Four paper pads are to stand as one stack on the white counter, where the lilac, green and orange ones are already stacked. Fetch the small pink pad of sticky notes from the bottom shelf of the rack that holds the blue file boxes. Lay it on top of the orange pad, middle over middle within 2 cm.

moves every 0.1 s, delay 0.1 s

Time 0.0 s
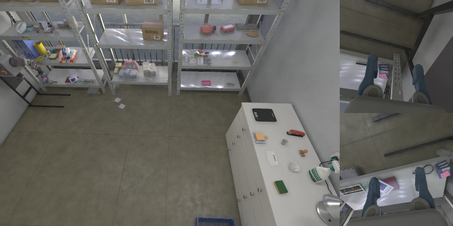C554 R001950740500600500400500503072e023849706 L000956728500600500400500503072e000841719

hold
B500501496
B500504487
B499507474
B499511461
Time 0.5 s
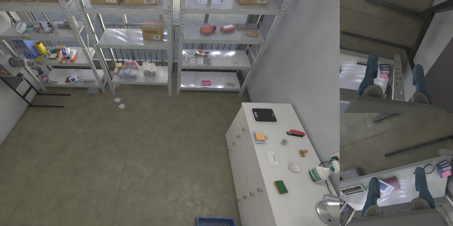C554 R003950739500600500400500507072e023849705 L000956731500600500400500507072e000841721

B499515449
B500518439
B500520431
B499521426
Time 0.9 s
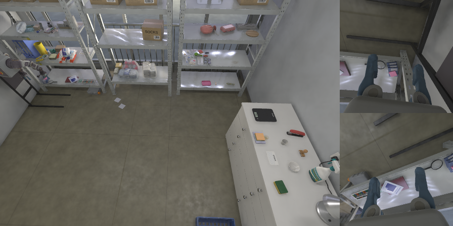C554 R011950736500600500403500523072e025849698 L000956741500600500403500523072e000841731

B499522422
B499522421
B500522422
B500521426
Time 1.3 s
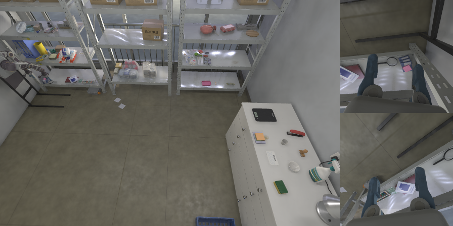C554 R021950729500600500411500545072e026849690 L000956752500600500411500545072e000841741

B499520432
B499517440
B499514450
B500511462
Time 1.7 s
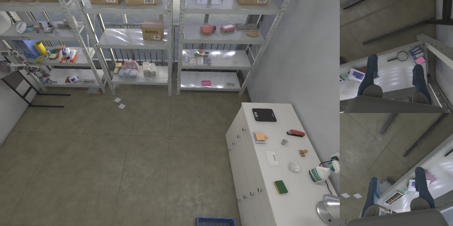C554 R028950723500600500420500560072e026849683 L000956759500600500420500560072e000841748

B500507475
B500503488
hold
hold
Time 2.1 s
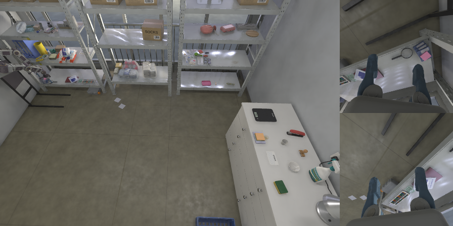C554 R030950721500600500423500564072e026849681 L000956760500600500423500564072e000841750

hold
hold
R500501500 L500501500
R500504500e500503500 L500504500e500504500
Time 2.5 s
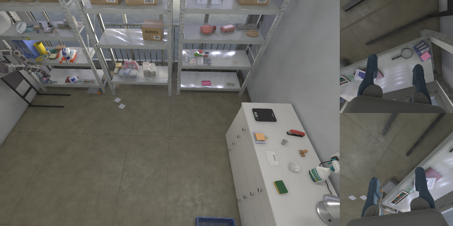C554 R030950721500600500423500564072e026849681 L000956760500600500423500564072e000841750

R500508500e500508500 L500508500e500508500
R500514500e501514501 L500514500e500514500
R500520500e501520500 L500519500e500519500
R500526500e499527499 L500525500e500525500
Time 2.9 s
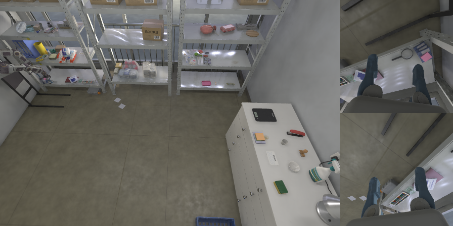C554 R030954721500600500423500564072e025853681 L000960760500600500423500564072e000845750

R500531500e495533497 L500530500e499531499
R500533500e490539493 L500534500e498534497
R500531501e492537494 L500532500e498532498
R499529500e496532497 L500529500e500529499
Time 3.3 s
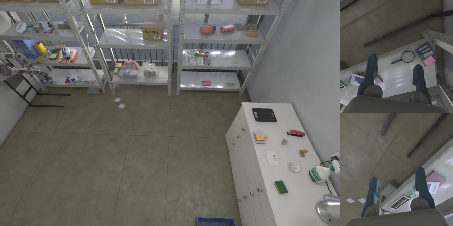C554 R030965721500600500423500564072e023865679 L000971760500600500423500564072e000855749

R500528500e500527500 L500527500e500527500
R501527501e499528499 L500527500e500527500
R501526501e500526500 L500526500e500526500
R500525500e501525501 L500525500e500525500
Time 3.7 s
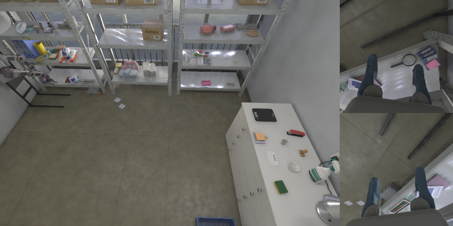C554 R030974721500600500423500564072e023874679 L000980760500600500423500564072e000864749

R499525500e503523502 L500524500e501524501
R500526500e502525501 L500526500e500526500
R500528500e498529499 L500528500e500528500
R500527499e500528500 L500528500e500528500
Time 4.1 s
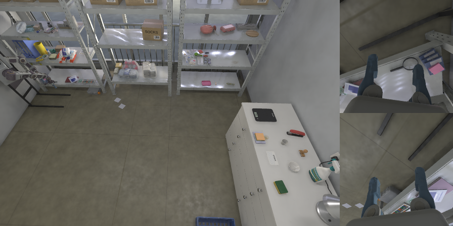C554 R030982721500600500423500564072e023882679 L000988760500600500423500564072e000873749

R500528499e500528500 L500528499e500528500
R501527501e500527500 L500527500e500527500
R501526501e501525501 L500526501e500526500
R499526501e500525501 L500526500e500526500
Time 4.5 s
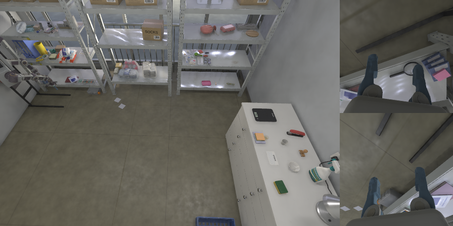C554 R030992721500600500423500564072e023892679 L000997760500600500423500564072e000882749

R499526500e501525501 L500526500e500526500
R499527500e499528499 L500527500e500527500
R500527500e500528500 L500527500e500527500
R501528500e500528500 L500527500e500527500
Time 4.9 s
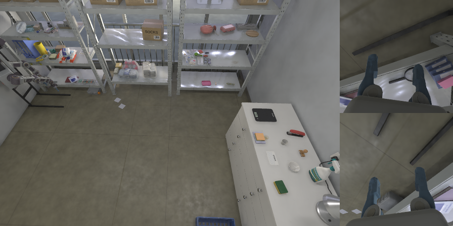C554 R030999721500600500423500564072e023900679 L000999760500600500423500564072e000891749

R501528500e500528500 L500527500e500527500
R500527500e501526500 L500527500e500527500
R499524500e504522503 L500524500e501524501
R500520500e510514507 L500520500e502519503
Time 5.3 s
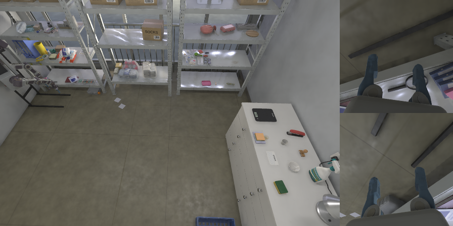C554 R030999721500600500423500564072e023909679 L000999760500600500423500564072e000900749

R500514500e509510506 L500514500e502514503
Re505505504
R500503500
hold
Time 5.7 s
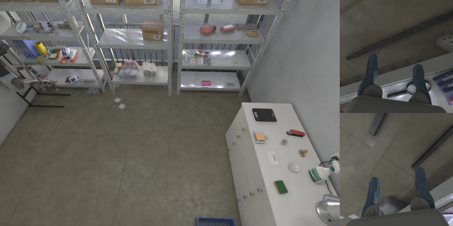C554 R030999721500600500423500564072e026911681 L000999760500600500423500564072e000903750

hold
hold
hold
L497497505503496500500
L492494509505491499500
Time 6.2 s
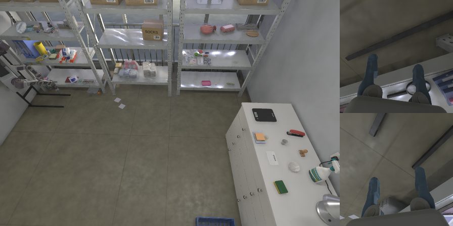C554 R030999721500600500423500564072e025912681 L000999760500600500423500564072e000903750

R500500500 L487490514508486499500
L484488518510483498500
L482487520512481498500
L482487521512480498500
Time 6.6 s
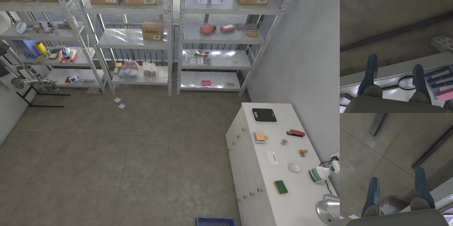C554 R030999721500600500423500564072e026912681 L000999765501600509414496551072e000899753

L482487521512480498500
L482488522512481498500
L482489522512481499500
L482490523512481499500
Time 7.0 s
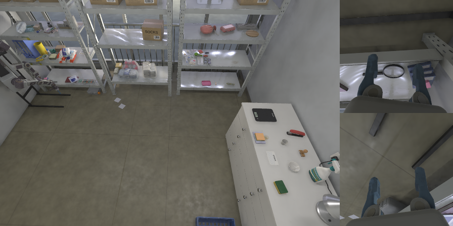C554 R030999721500600500423500564072e026912681 L000999772499597523404493529072e000896756

L483490524512480499500
L484491525512480498500
L484492525512481498500
L484494526512481498500
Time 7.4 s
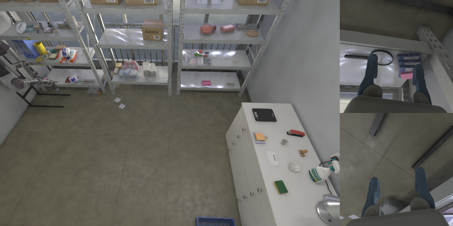C554 R030999721500600500423500564072e026912681 L000999780494593535400492505072e000895758

L484495526512481498500
L485496526512480499500
L486497527512480498500
L487498527512481499500
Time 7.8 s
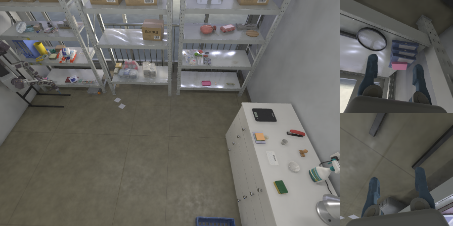C554 R030999721500600500423500564072e026912681 L000999788487588546402495482072e000897758

L489499524510483499500
L491499519508486499500
L494500512506491499500
hold
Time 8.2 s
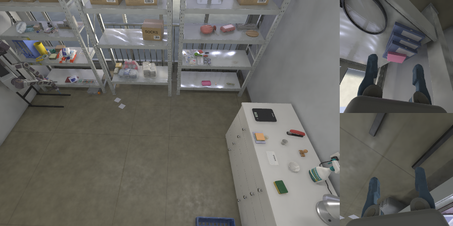C554 R030999721500600500423500564072e026912681 L000999796479583552407499463072e000901757

L499500502
hold
hold
L497503509500500500494
L492506519
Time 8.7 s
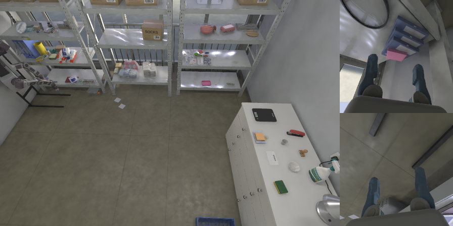C554 R030999721500600500423500564072e025912681 L000999797478582553408500461072e000902757

L488510528
L487514531500501500505
L489517525
L493518516
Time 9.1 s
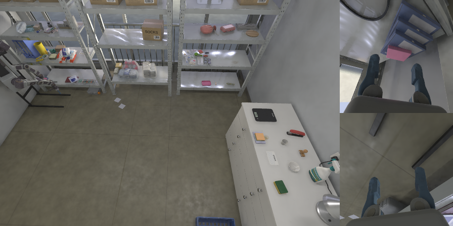C554 R030999721500600500423500564072e026912681 L000999806477582553408500461067e000910753

L497514507
L500510502
hold
hold
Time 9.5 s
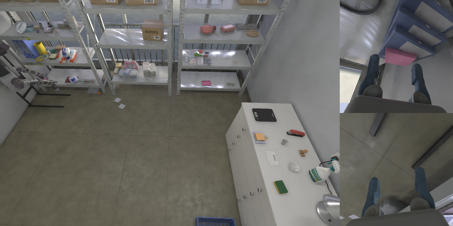C554 R030999721500600500423500564072e026912681 L000999809478582553408500461067e000918747

L500501500500500500500
L500501500500500500470
hold
hold
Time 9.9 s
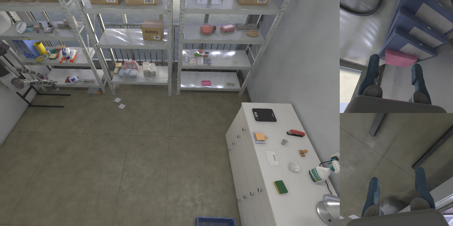C554 R030999721500600500423500564072e025912681 L000999809478582553408500461066e000918747

hold
hold
hold
hold
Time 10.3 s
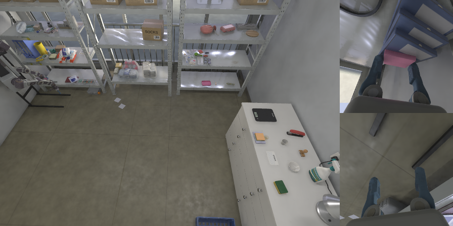C554 R030999721500600500423500564072e025912681 L000999809478582553408500461051e000918747

hold
hold
hold
L501494496
L504488489
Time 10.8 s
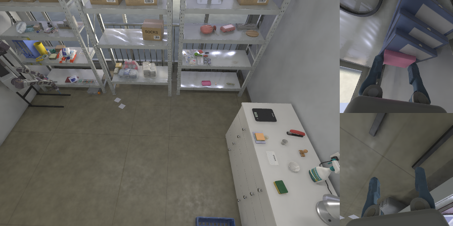C554 R030999721500600500423500564072e025912681 L000999808478582553408500461051e000917748

L509482477
L515480465
L520480451
L524481442
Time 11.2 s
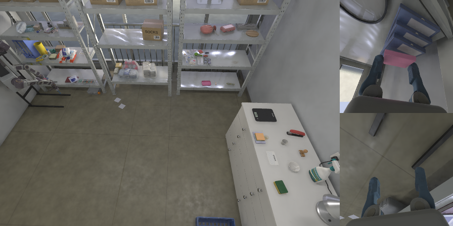C554 R030999721500600500423500564072e025912681 L000999799478582553408500461051e000904756

L527481437
L529479437
L532474442500503501500
L535468448500507501500
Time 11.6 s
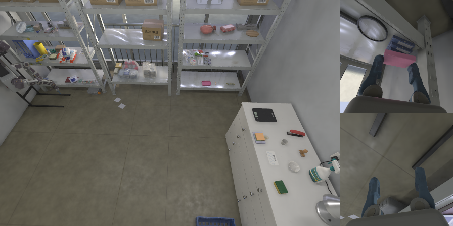C554 R030999721500600500423500564072e025912681 L000999778479582553408500462051e000896757

L538460457500510500500
L540453466500512500500
L541447476500512500500
L541444485500512501500
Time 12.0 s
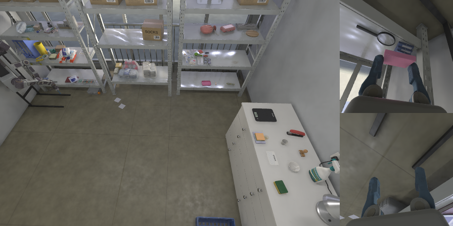C554 R030999721500600500423500564072e025912681 L000986765486583555403501474051e000887756

L541441492501512501500
L540440496501512501500
L539439498501512500500
L539439499500512500500
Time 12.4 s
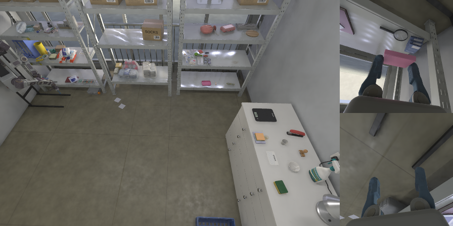C554 R030999721500600500423500564072e025912681 L000966763493582556401500488051e000871755

L540439500500512500500
L540438500500512501500e499443483
L540438500501512500500e496445481
L539438499501512500500
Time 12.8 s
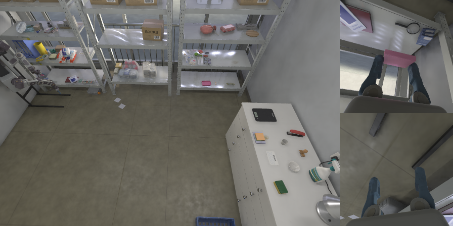C554 R030999721500600500423500564072e026912681 L000946763501582557400500502051e000852751

L538437498500513500500
L536436499500513500500
L534434499500512500500
L531433500500512500500
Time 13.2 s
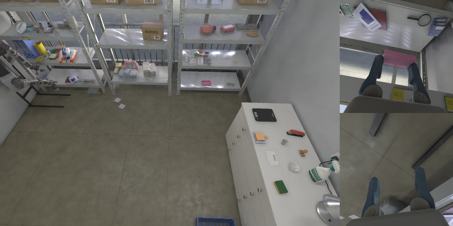C554 R030999721500600500423500564072e026912681 L000925763509582556401500516051e000837745

L528432499500512500500
L525431499500512500500e473473485
L521430499500512500500
L518429500500512500500
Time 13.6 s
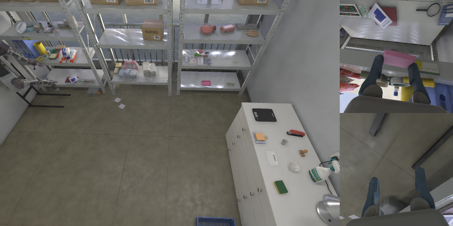C554 R030999721500600500423500564072e026912681 L003902762517582555405500530051e000828739

L515428500500513500500
L514428500500512500500
L513428499500512500500
L513428499500512500500
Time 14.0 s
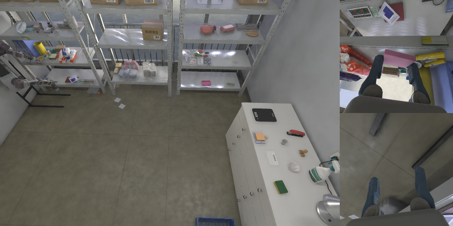C554 R030999721500600500423500564072e026912681 L008878762524582551410500543051e000821732

L512428499500512500500
L512428500500512499500
L512428500500511499500
L512430500500509499500
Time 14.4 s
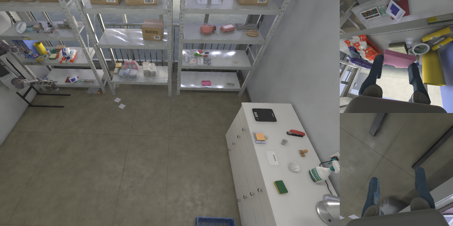C554 R030999721500600500423500564072e026912681 L012854762531582547416500555050e000816724

L511438500500506500500
L509448500
L507466499
L504482499502501499500
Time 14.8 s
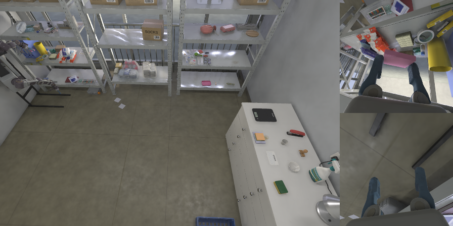C554 R030999721500600500423500564072e026912681 L015836762534583545420500559050e000815713

L502494500
hold
L500500501500500500500
hold
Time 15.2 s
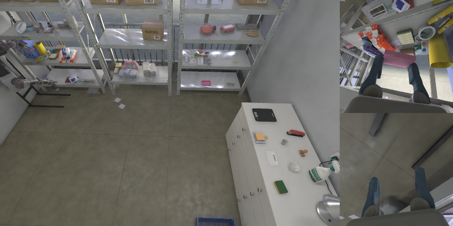C554 R030999721500600500423500564072e026912681 L015835762534582546420500560050e000815712

hold
hold
L500500500 B501499500
B503496499
B506491497
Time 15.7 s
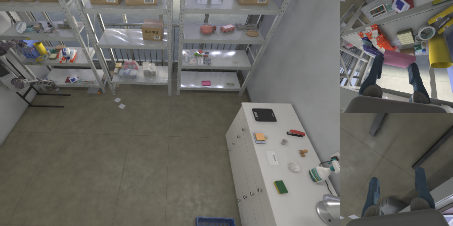C554 R030999721500600500423500564072e027912681 L015835762534582546420500560050e000816712

B509486495
B512481493
B515476491
B519471490
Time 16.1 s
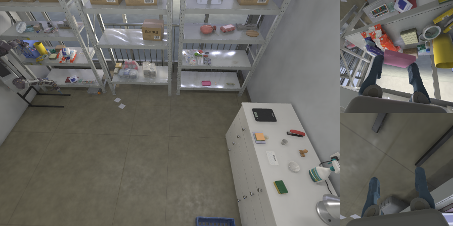C554 R038999719500600500424500565072e036912679 L025835760535582545421500561050e000816711

B522467488
B524463487
B526459486
B529455484
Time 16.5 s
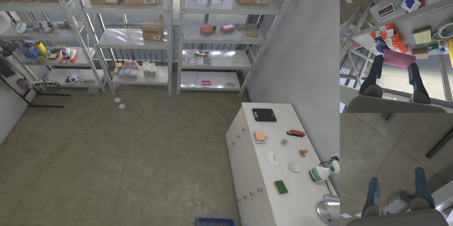C554 R058999714500600500426500568072e055912674 L045835756537582544423500564050e000816709

B531452483
B533449482
B534446481
B536443480
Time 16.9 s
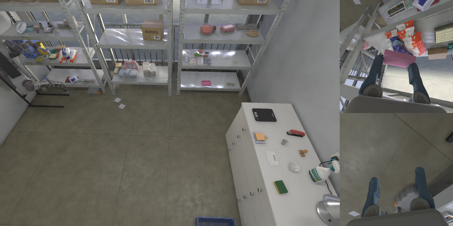C554 R085999706500600500430500571072e080912666 L074835749539582542426500568050e009816705

B538441479
B539439478
B540437477
B541436477
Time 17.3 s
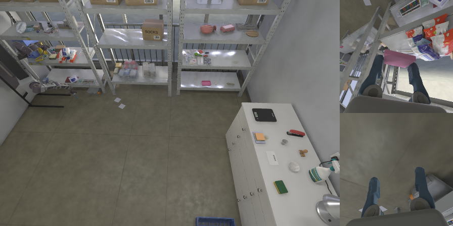C554 R117999695500600500434500576072e111912654 L110835738541582540431500572050e042816698

B541435477
B541435477
B541435477
B541435478
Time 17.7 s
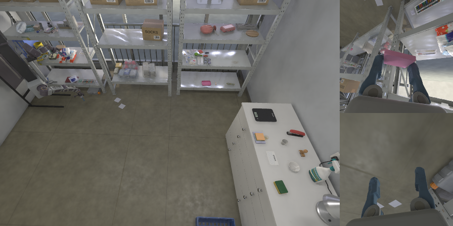C554 R152999680500600500440500580072e142912640 L147835723544582537436500577050e077816688

B541436478
B540437478
B539439478
B538441479
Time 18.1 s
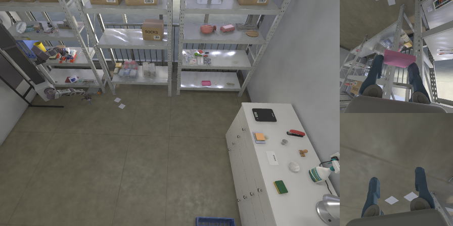C554 R184999663500600500445500584072e172912624 L182835707546582534441500581050e110816677

B536443480
B535445480
B533448481
B531451483
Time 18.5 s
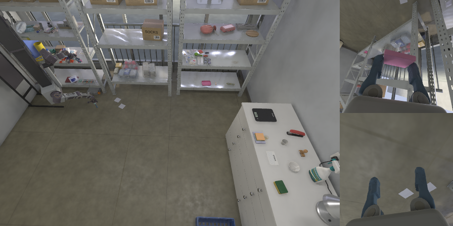C554 R212999646500600500450500587072e197912609 L213835690548582531446500584050e138816665

B529455484
B527459485
B524463487
B521467489
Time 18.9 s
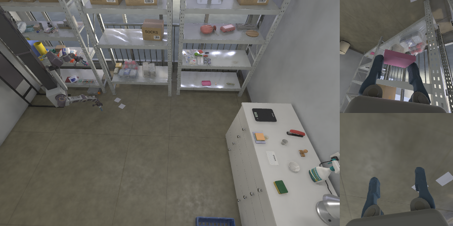C554 R233999632500600500454500589072e216912596 L236835676549582529450500586050e159816654

B518471490
B516476491
B513481493
B510486495
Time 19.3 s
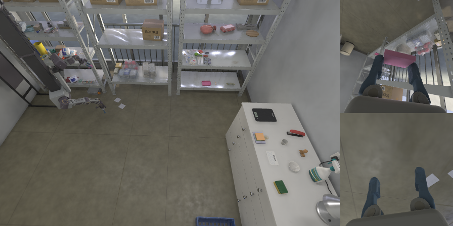C554 R246999623500600500457500590072e227912588 L250835666550582527452500588050e171816648

B506490497
B503495498
B502498499
B505498498
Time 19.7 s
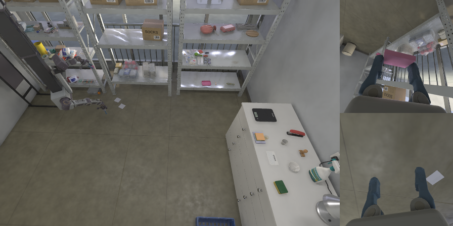C554 R250999620500600500457500590072e230912586 L254835663550582527453500588050e175816646

B510495496
B516491493
B522488491
B526486489
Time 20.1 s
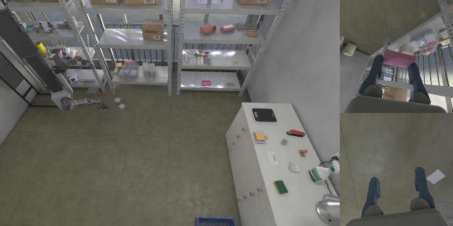C554 R255999619500600500459500591072e236912584 L260835662551582526454500589050e182816646

B530484488
B535481486
B539478484
B543476482
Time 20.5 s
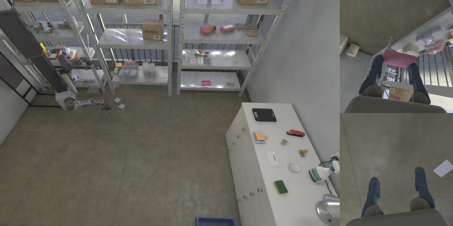C554 R271999615500600500462500593072e252912580 L278835658552582524457500590050e201816644

B547474480
B551473479
B554471478
B556469476
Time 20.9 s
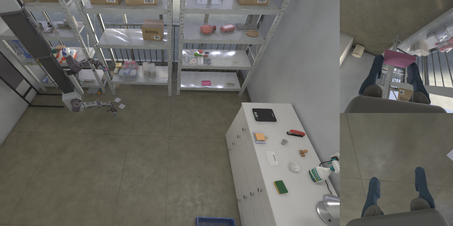C554 R296999606500600500468500595072e275912573 L305835649553582521463500593050e228816640

B559467475
B561466474
B563465474
B565464473
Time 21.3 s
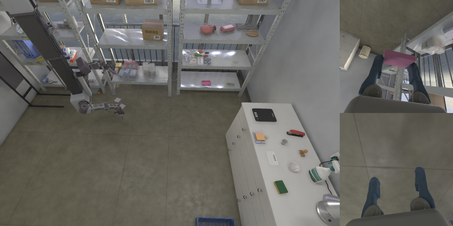C554 R325999594500600500475500597072e303912563 L338835636554582517470500595050e260816632

B566463472
B567462472
B567462472
B567462472
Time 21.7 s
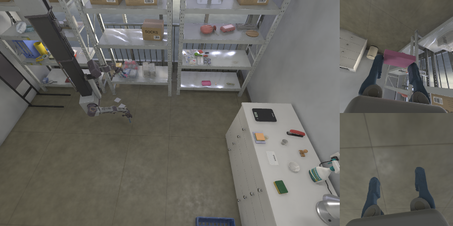C554 R357999578500600500483500598072e332912549 L373835619556582513477500597050e296816621

B567463472
B567463472
B565464473
B563465473
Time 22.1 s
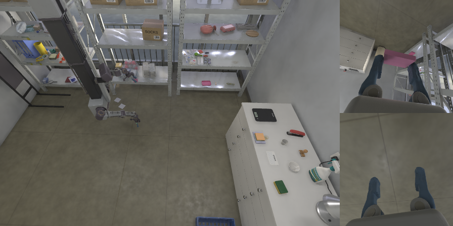C554 R388999560500600500491500600072e360912532 L407835599557582508486500599050e330816608

B562466474
B560467475
B557468476
B554470477
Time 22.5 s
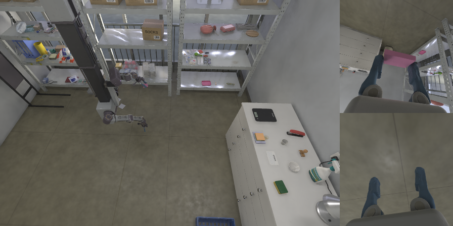C554 R414999541500600500498500600072e384912516 L436835579557582504493500600050e359816593

B551472479
B548474481
B544476482
B540478483
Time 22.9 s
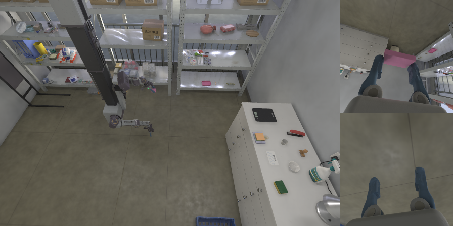C554 R435999524500600500504500600072e403912501 L459835560557582500499500600050e382816580

B535481485
B531483487
B526486489
B521488491
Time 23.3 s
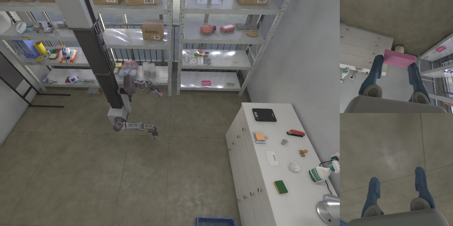C554 R448999511500600500508500600072e414912491 L474835547557582498503500600050e397816571

B517491493
B512494495
B507497498
B503499499
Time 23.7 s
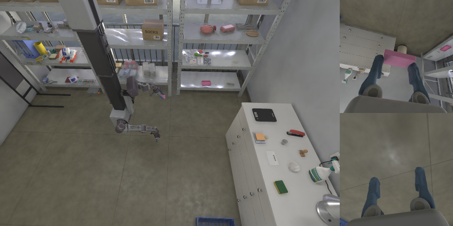C554 R454999505500600500510500599072e419912487 L480835540557582497505500600050e403816567

B504500498
B509501496
B516501494
B523502491
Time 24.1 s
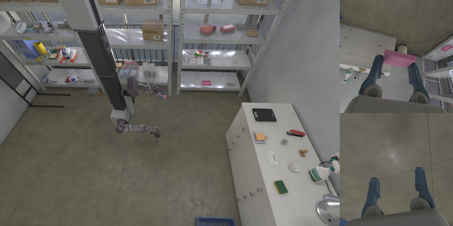C554 R455999505500600500511500599072e422912486 L482835540557582496506500600050e407816566

B528502489
B533502487
B538503485
B543503482
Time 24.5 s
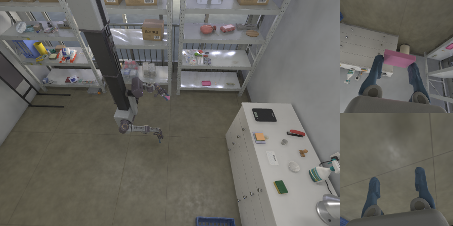C554 R468999501500600500514500599072e434912483 L495835535557582495509500600050e422816564

B548503480
B553504479
B557504478
B560504476
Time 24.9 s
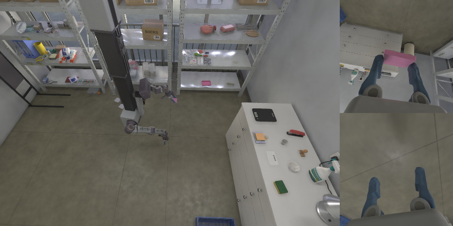C554 R487999494500600500520500598072e453912478 L517835526556582491515500599050e446816560

B563504474
B567504473
B570504472
B572504471
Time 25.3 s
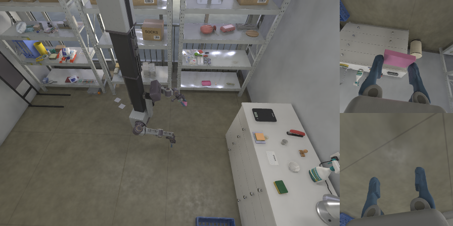C554 R511999484500600500528500596072e477912470 L543835513556582487522500597050e476816551

B573505470
B575505470
B576505470
B577504469
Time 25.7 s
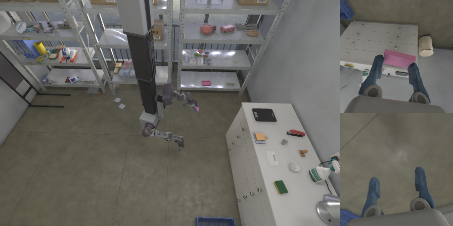C554 R539999469500600500536500593072e503912458 L573835496554582482531500595050e510816540

B577504469
B577504469
B576505470
B575505470
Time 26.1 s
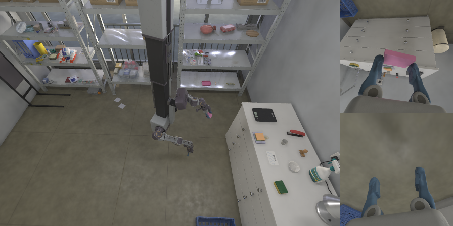C554 R565999451500600500544500590072e529912444 L602835475552582477539500592050e543816524

B573504471
B571504471
B568504472
B565504474
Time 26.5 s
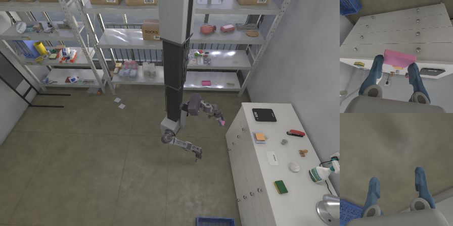C554 R589999432500600500552500586072e552912428 L628835453550582473547500588050e572816507

B562504475
B559504476
B555504478
B550504480
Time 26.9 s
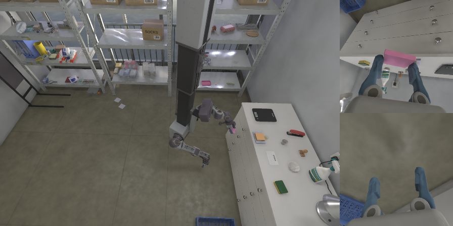C554 R608999415500600500558500582072e569912414 L648835433548582469553500585050e595816492

B546503482
B541503483
B536503485
B530502488
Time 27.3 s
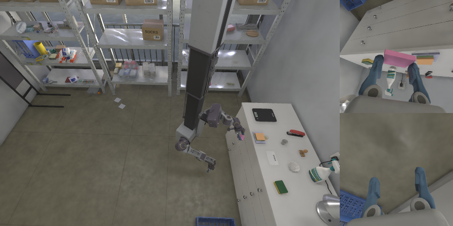C554 R621999401500600500562500579072e582912404 L661835417547582467558500582050e611816479

B525502490
B519501492
B514501494
B508501497
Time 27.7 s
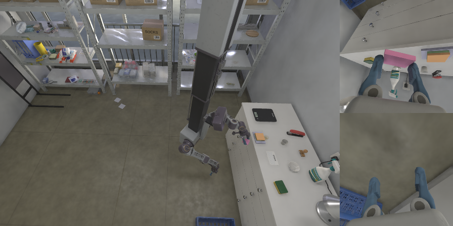C554 R627999394500600500564500577072e587912398 L668835409546582466560500580050e619816473

hold
hold
hold
hold
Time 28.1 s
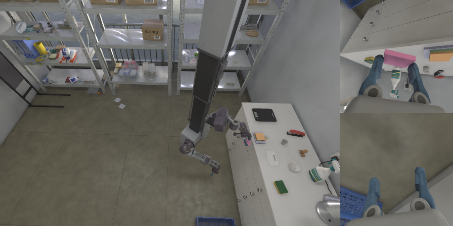C554 R627999394500600500564500577072e588912398 L669835408546582465560500580050e619816473

hold
hold
hold
hold
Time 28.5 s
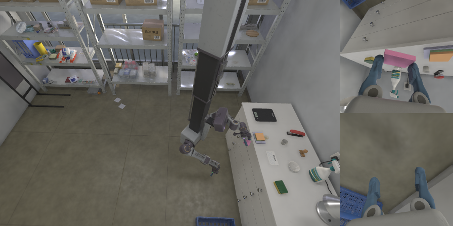C554 R628999393500600500564500577072e588912398 L669835408546582465560500580050e619816473

hold
hold
L511500508500494500500
L523501518500488500500
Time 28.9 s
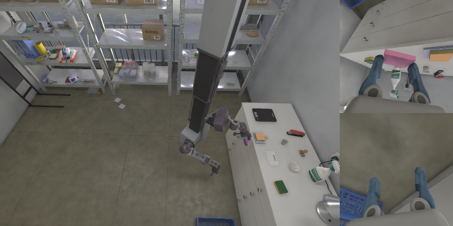C554 R627999393500600500564500577072e588912398 L669835408546582466559500581050e620816473

L536502528500482500500
L543502534500479500500
L547502537500476499500
L549502538500475499500
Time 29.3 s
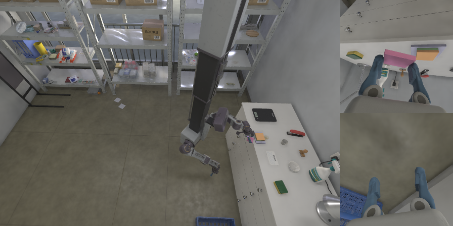C554 R628999393500600500564500577072e588912398 L682835418552582477540501592050e622817472

L549502538501475499500
L548501537501475499500
L542501533501478499500
L534501527500482499500
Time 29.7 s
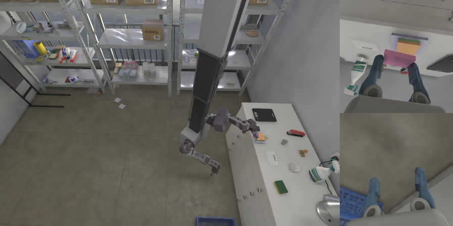C554 R628999393500600500564500577072e588912398 L698836431556582492514500599050e627821466

L522500518500488499500
L511500509
hold
hold
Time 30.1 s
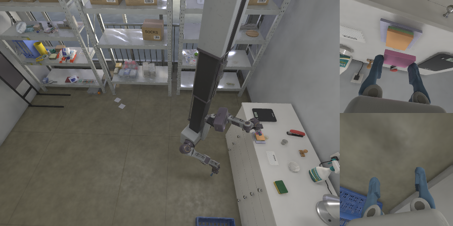C554 R627999393500600500564500577072e588912398 L703836435557582498503500600050e630823464

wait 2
L510508499
L520517499
L530529498
L533535498500501500500
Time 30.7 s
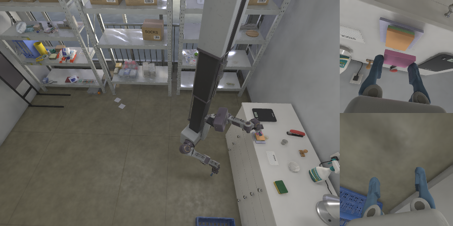C554 R627999393500600500564500577072e588912398 L707840435557582498503500600050e634825464

L527538498
L518535499
L509527500
L503519500
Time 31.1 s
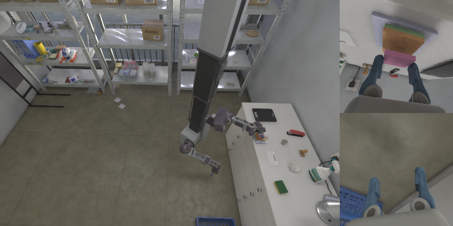C554 R628999393500600500564500577072e588912398 L716852435557582498504500600050e640827468

L500511500
L499507499
hold
hold
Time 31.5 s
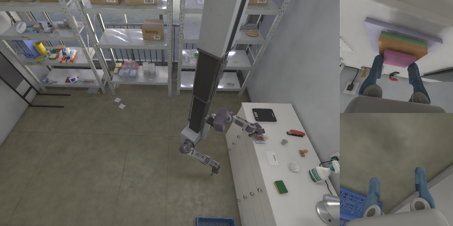C554 R628999393500600500564500577072e588912398 L716856435557582498504500600050e641826470

hold
L500500500500500500514
L500500500500500500513
hold
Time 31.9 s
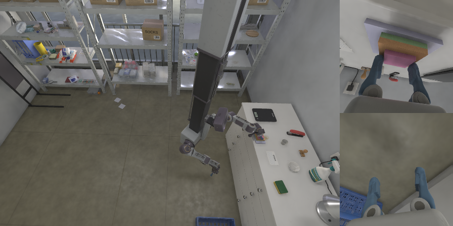C554 R627999393500600500564500577072e588912398 L716856435557582498504500600057e641826470

hold
L500498500
L500491500
L498482501
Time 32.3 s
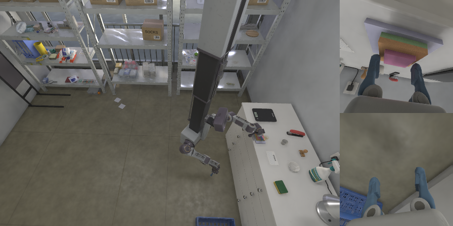C554 R628999393500600500564500577072e588912398 L716855435557582498504500600063e641826470

L492470501
L483461501
L472459500
L463463501
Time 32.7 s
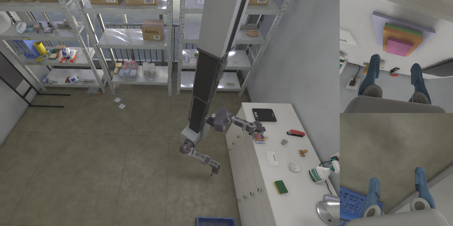C554 R628999393500600500564500577072e588912398 L711844435557582498504500600063e636826465

L461470502
L464477502e472484506
L475486502
hold
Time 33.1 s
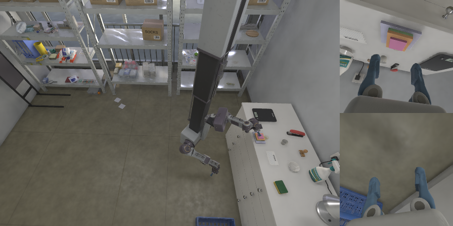C554 R627999393500600500564500577072e588912398 L700835435558582498504500600063e627821466

hold
hold
hold
hold
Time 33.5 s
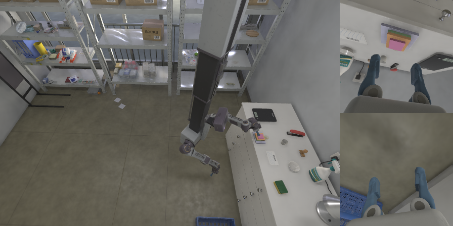C554 R628999393500600500564500577072e588912398 L699835435557582498504500600063e626820466

hold
hold
hold
hold
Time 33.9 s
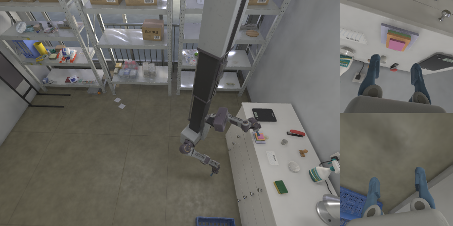C554 R628999393500600500564500577072e588912398 L699835435557582498504500600063e626820466

hold
hold
hold
hold
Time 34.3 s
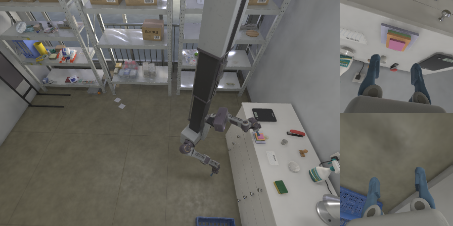C554 R628999393500600500564500577072e588912398 L699835435557582498504500600063e626820466

done
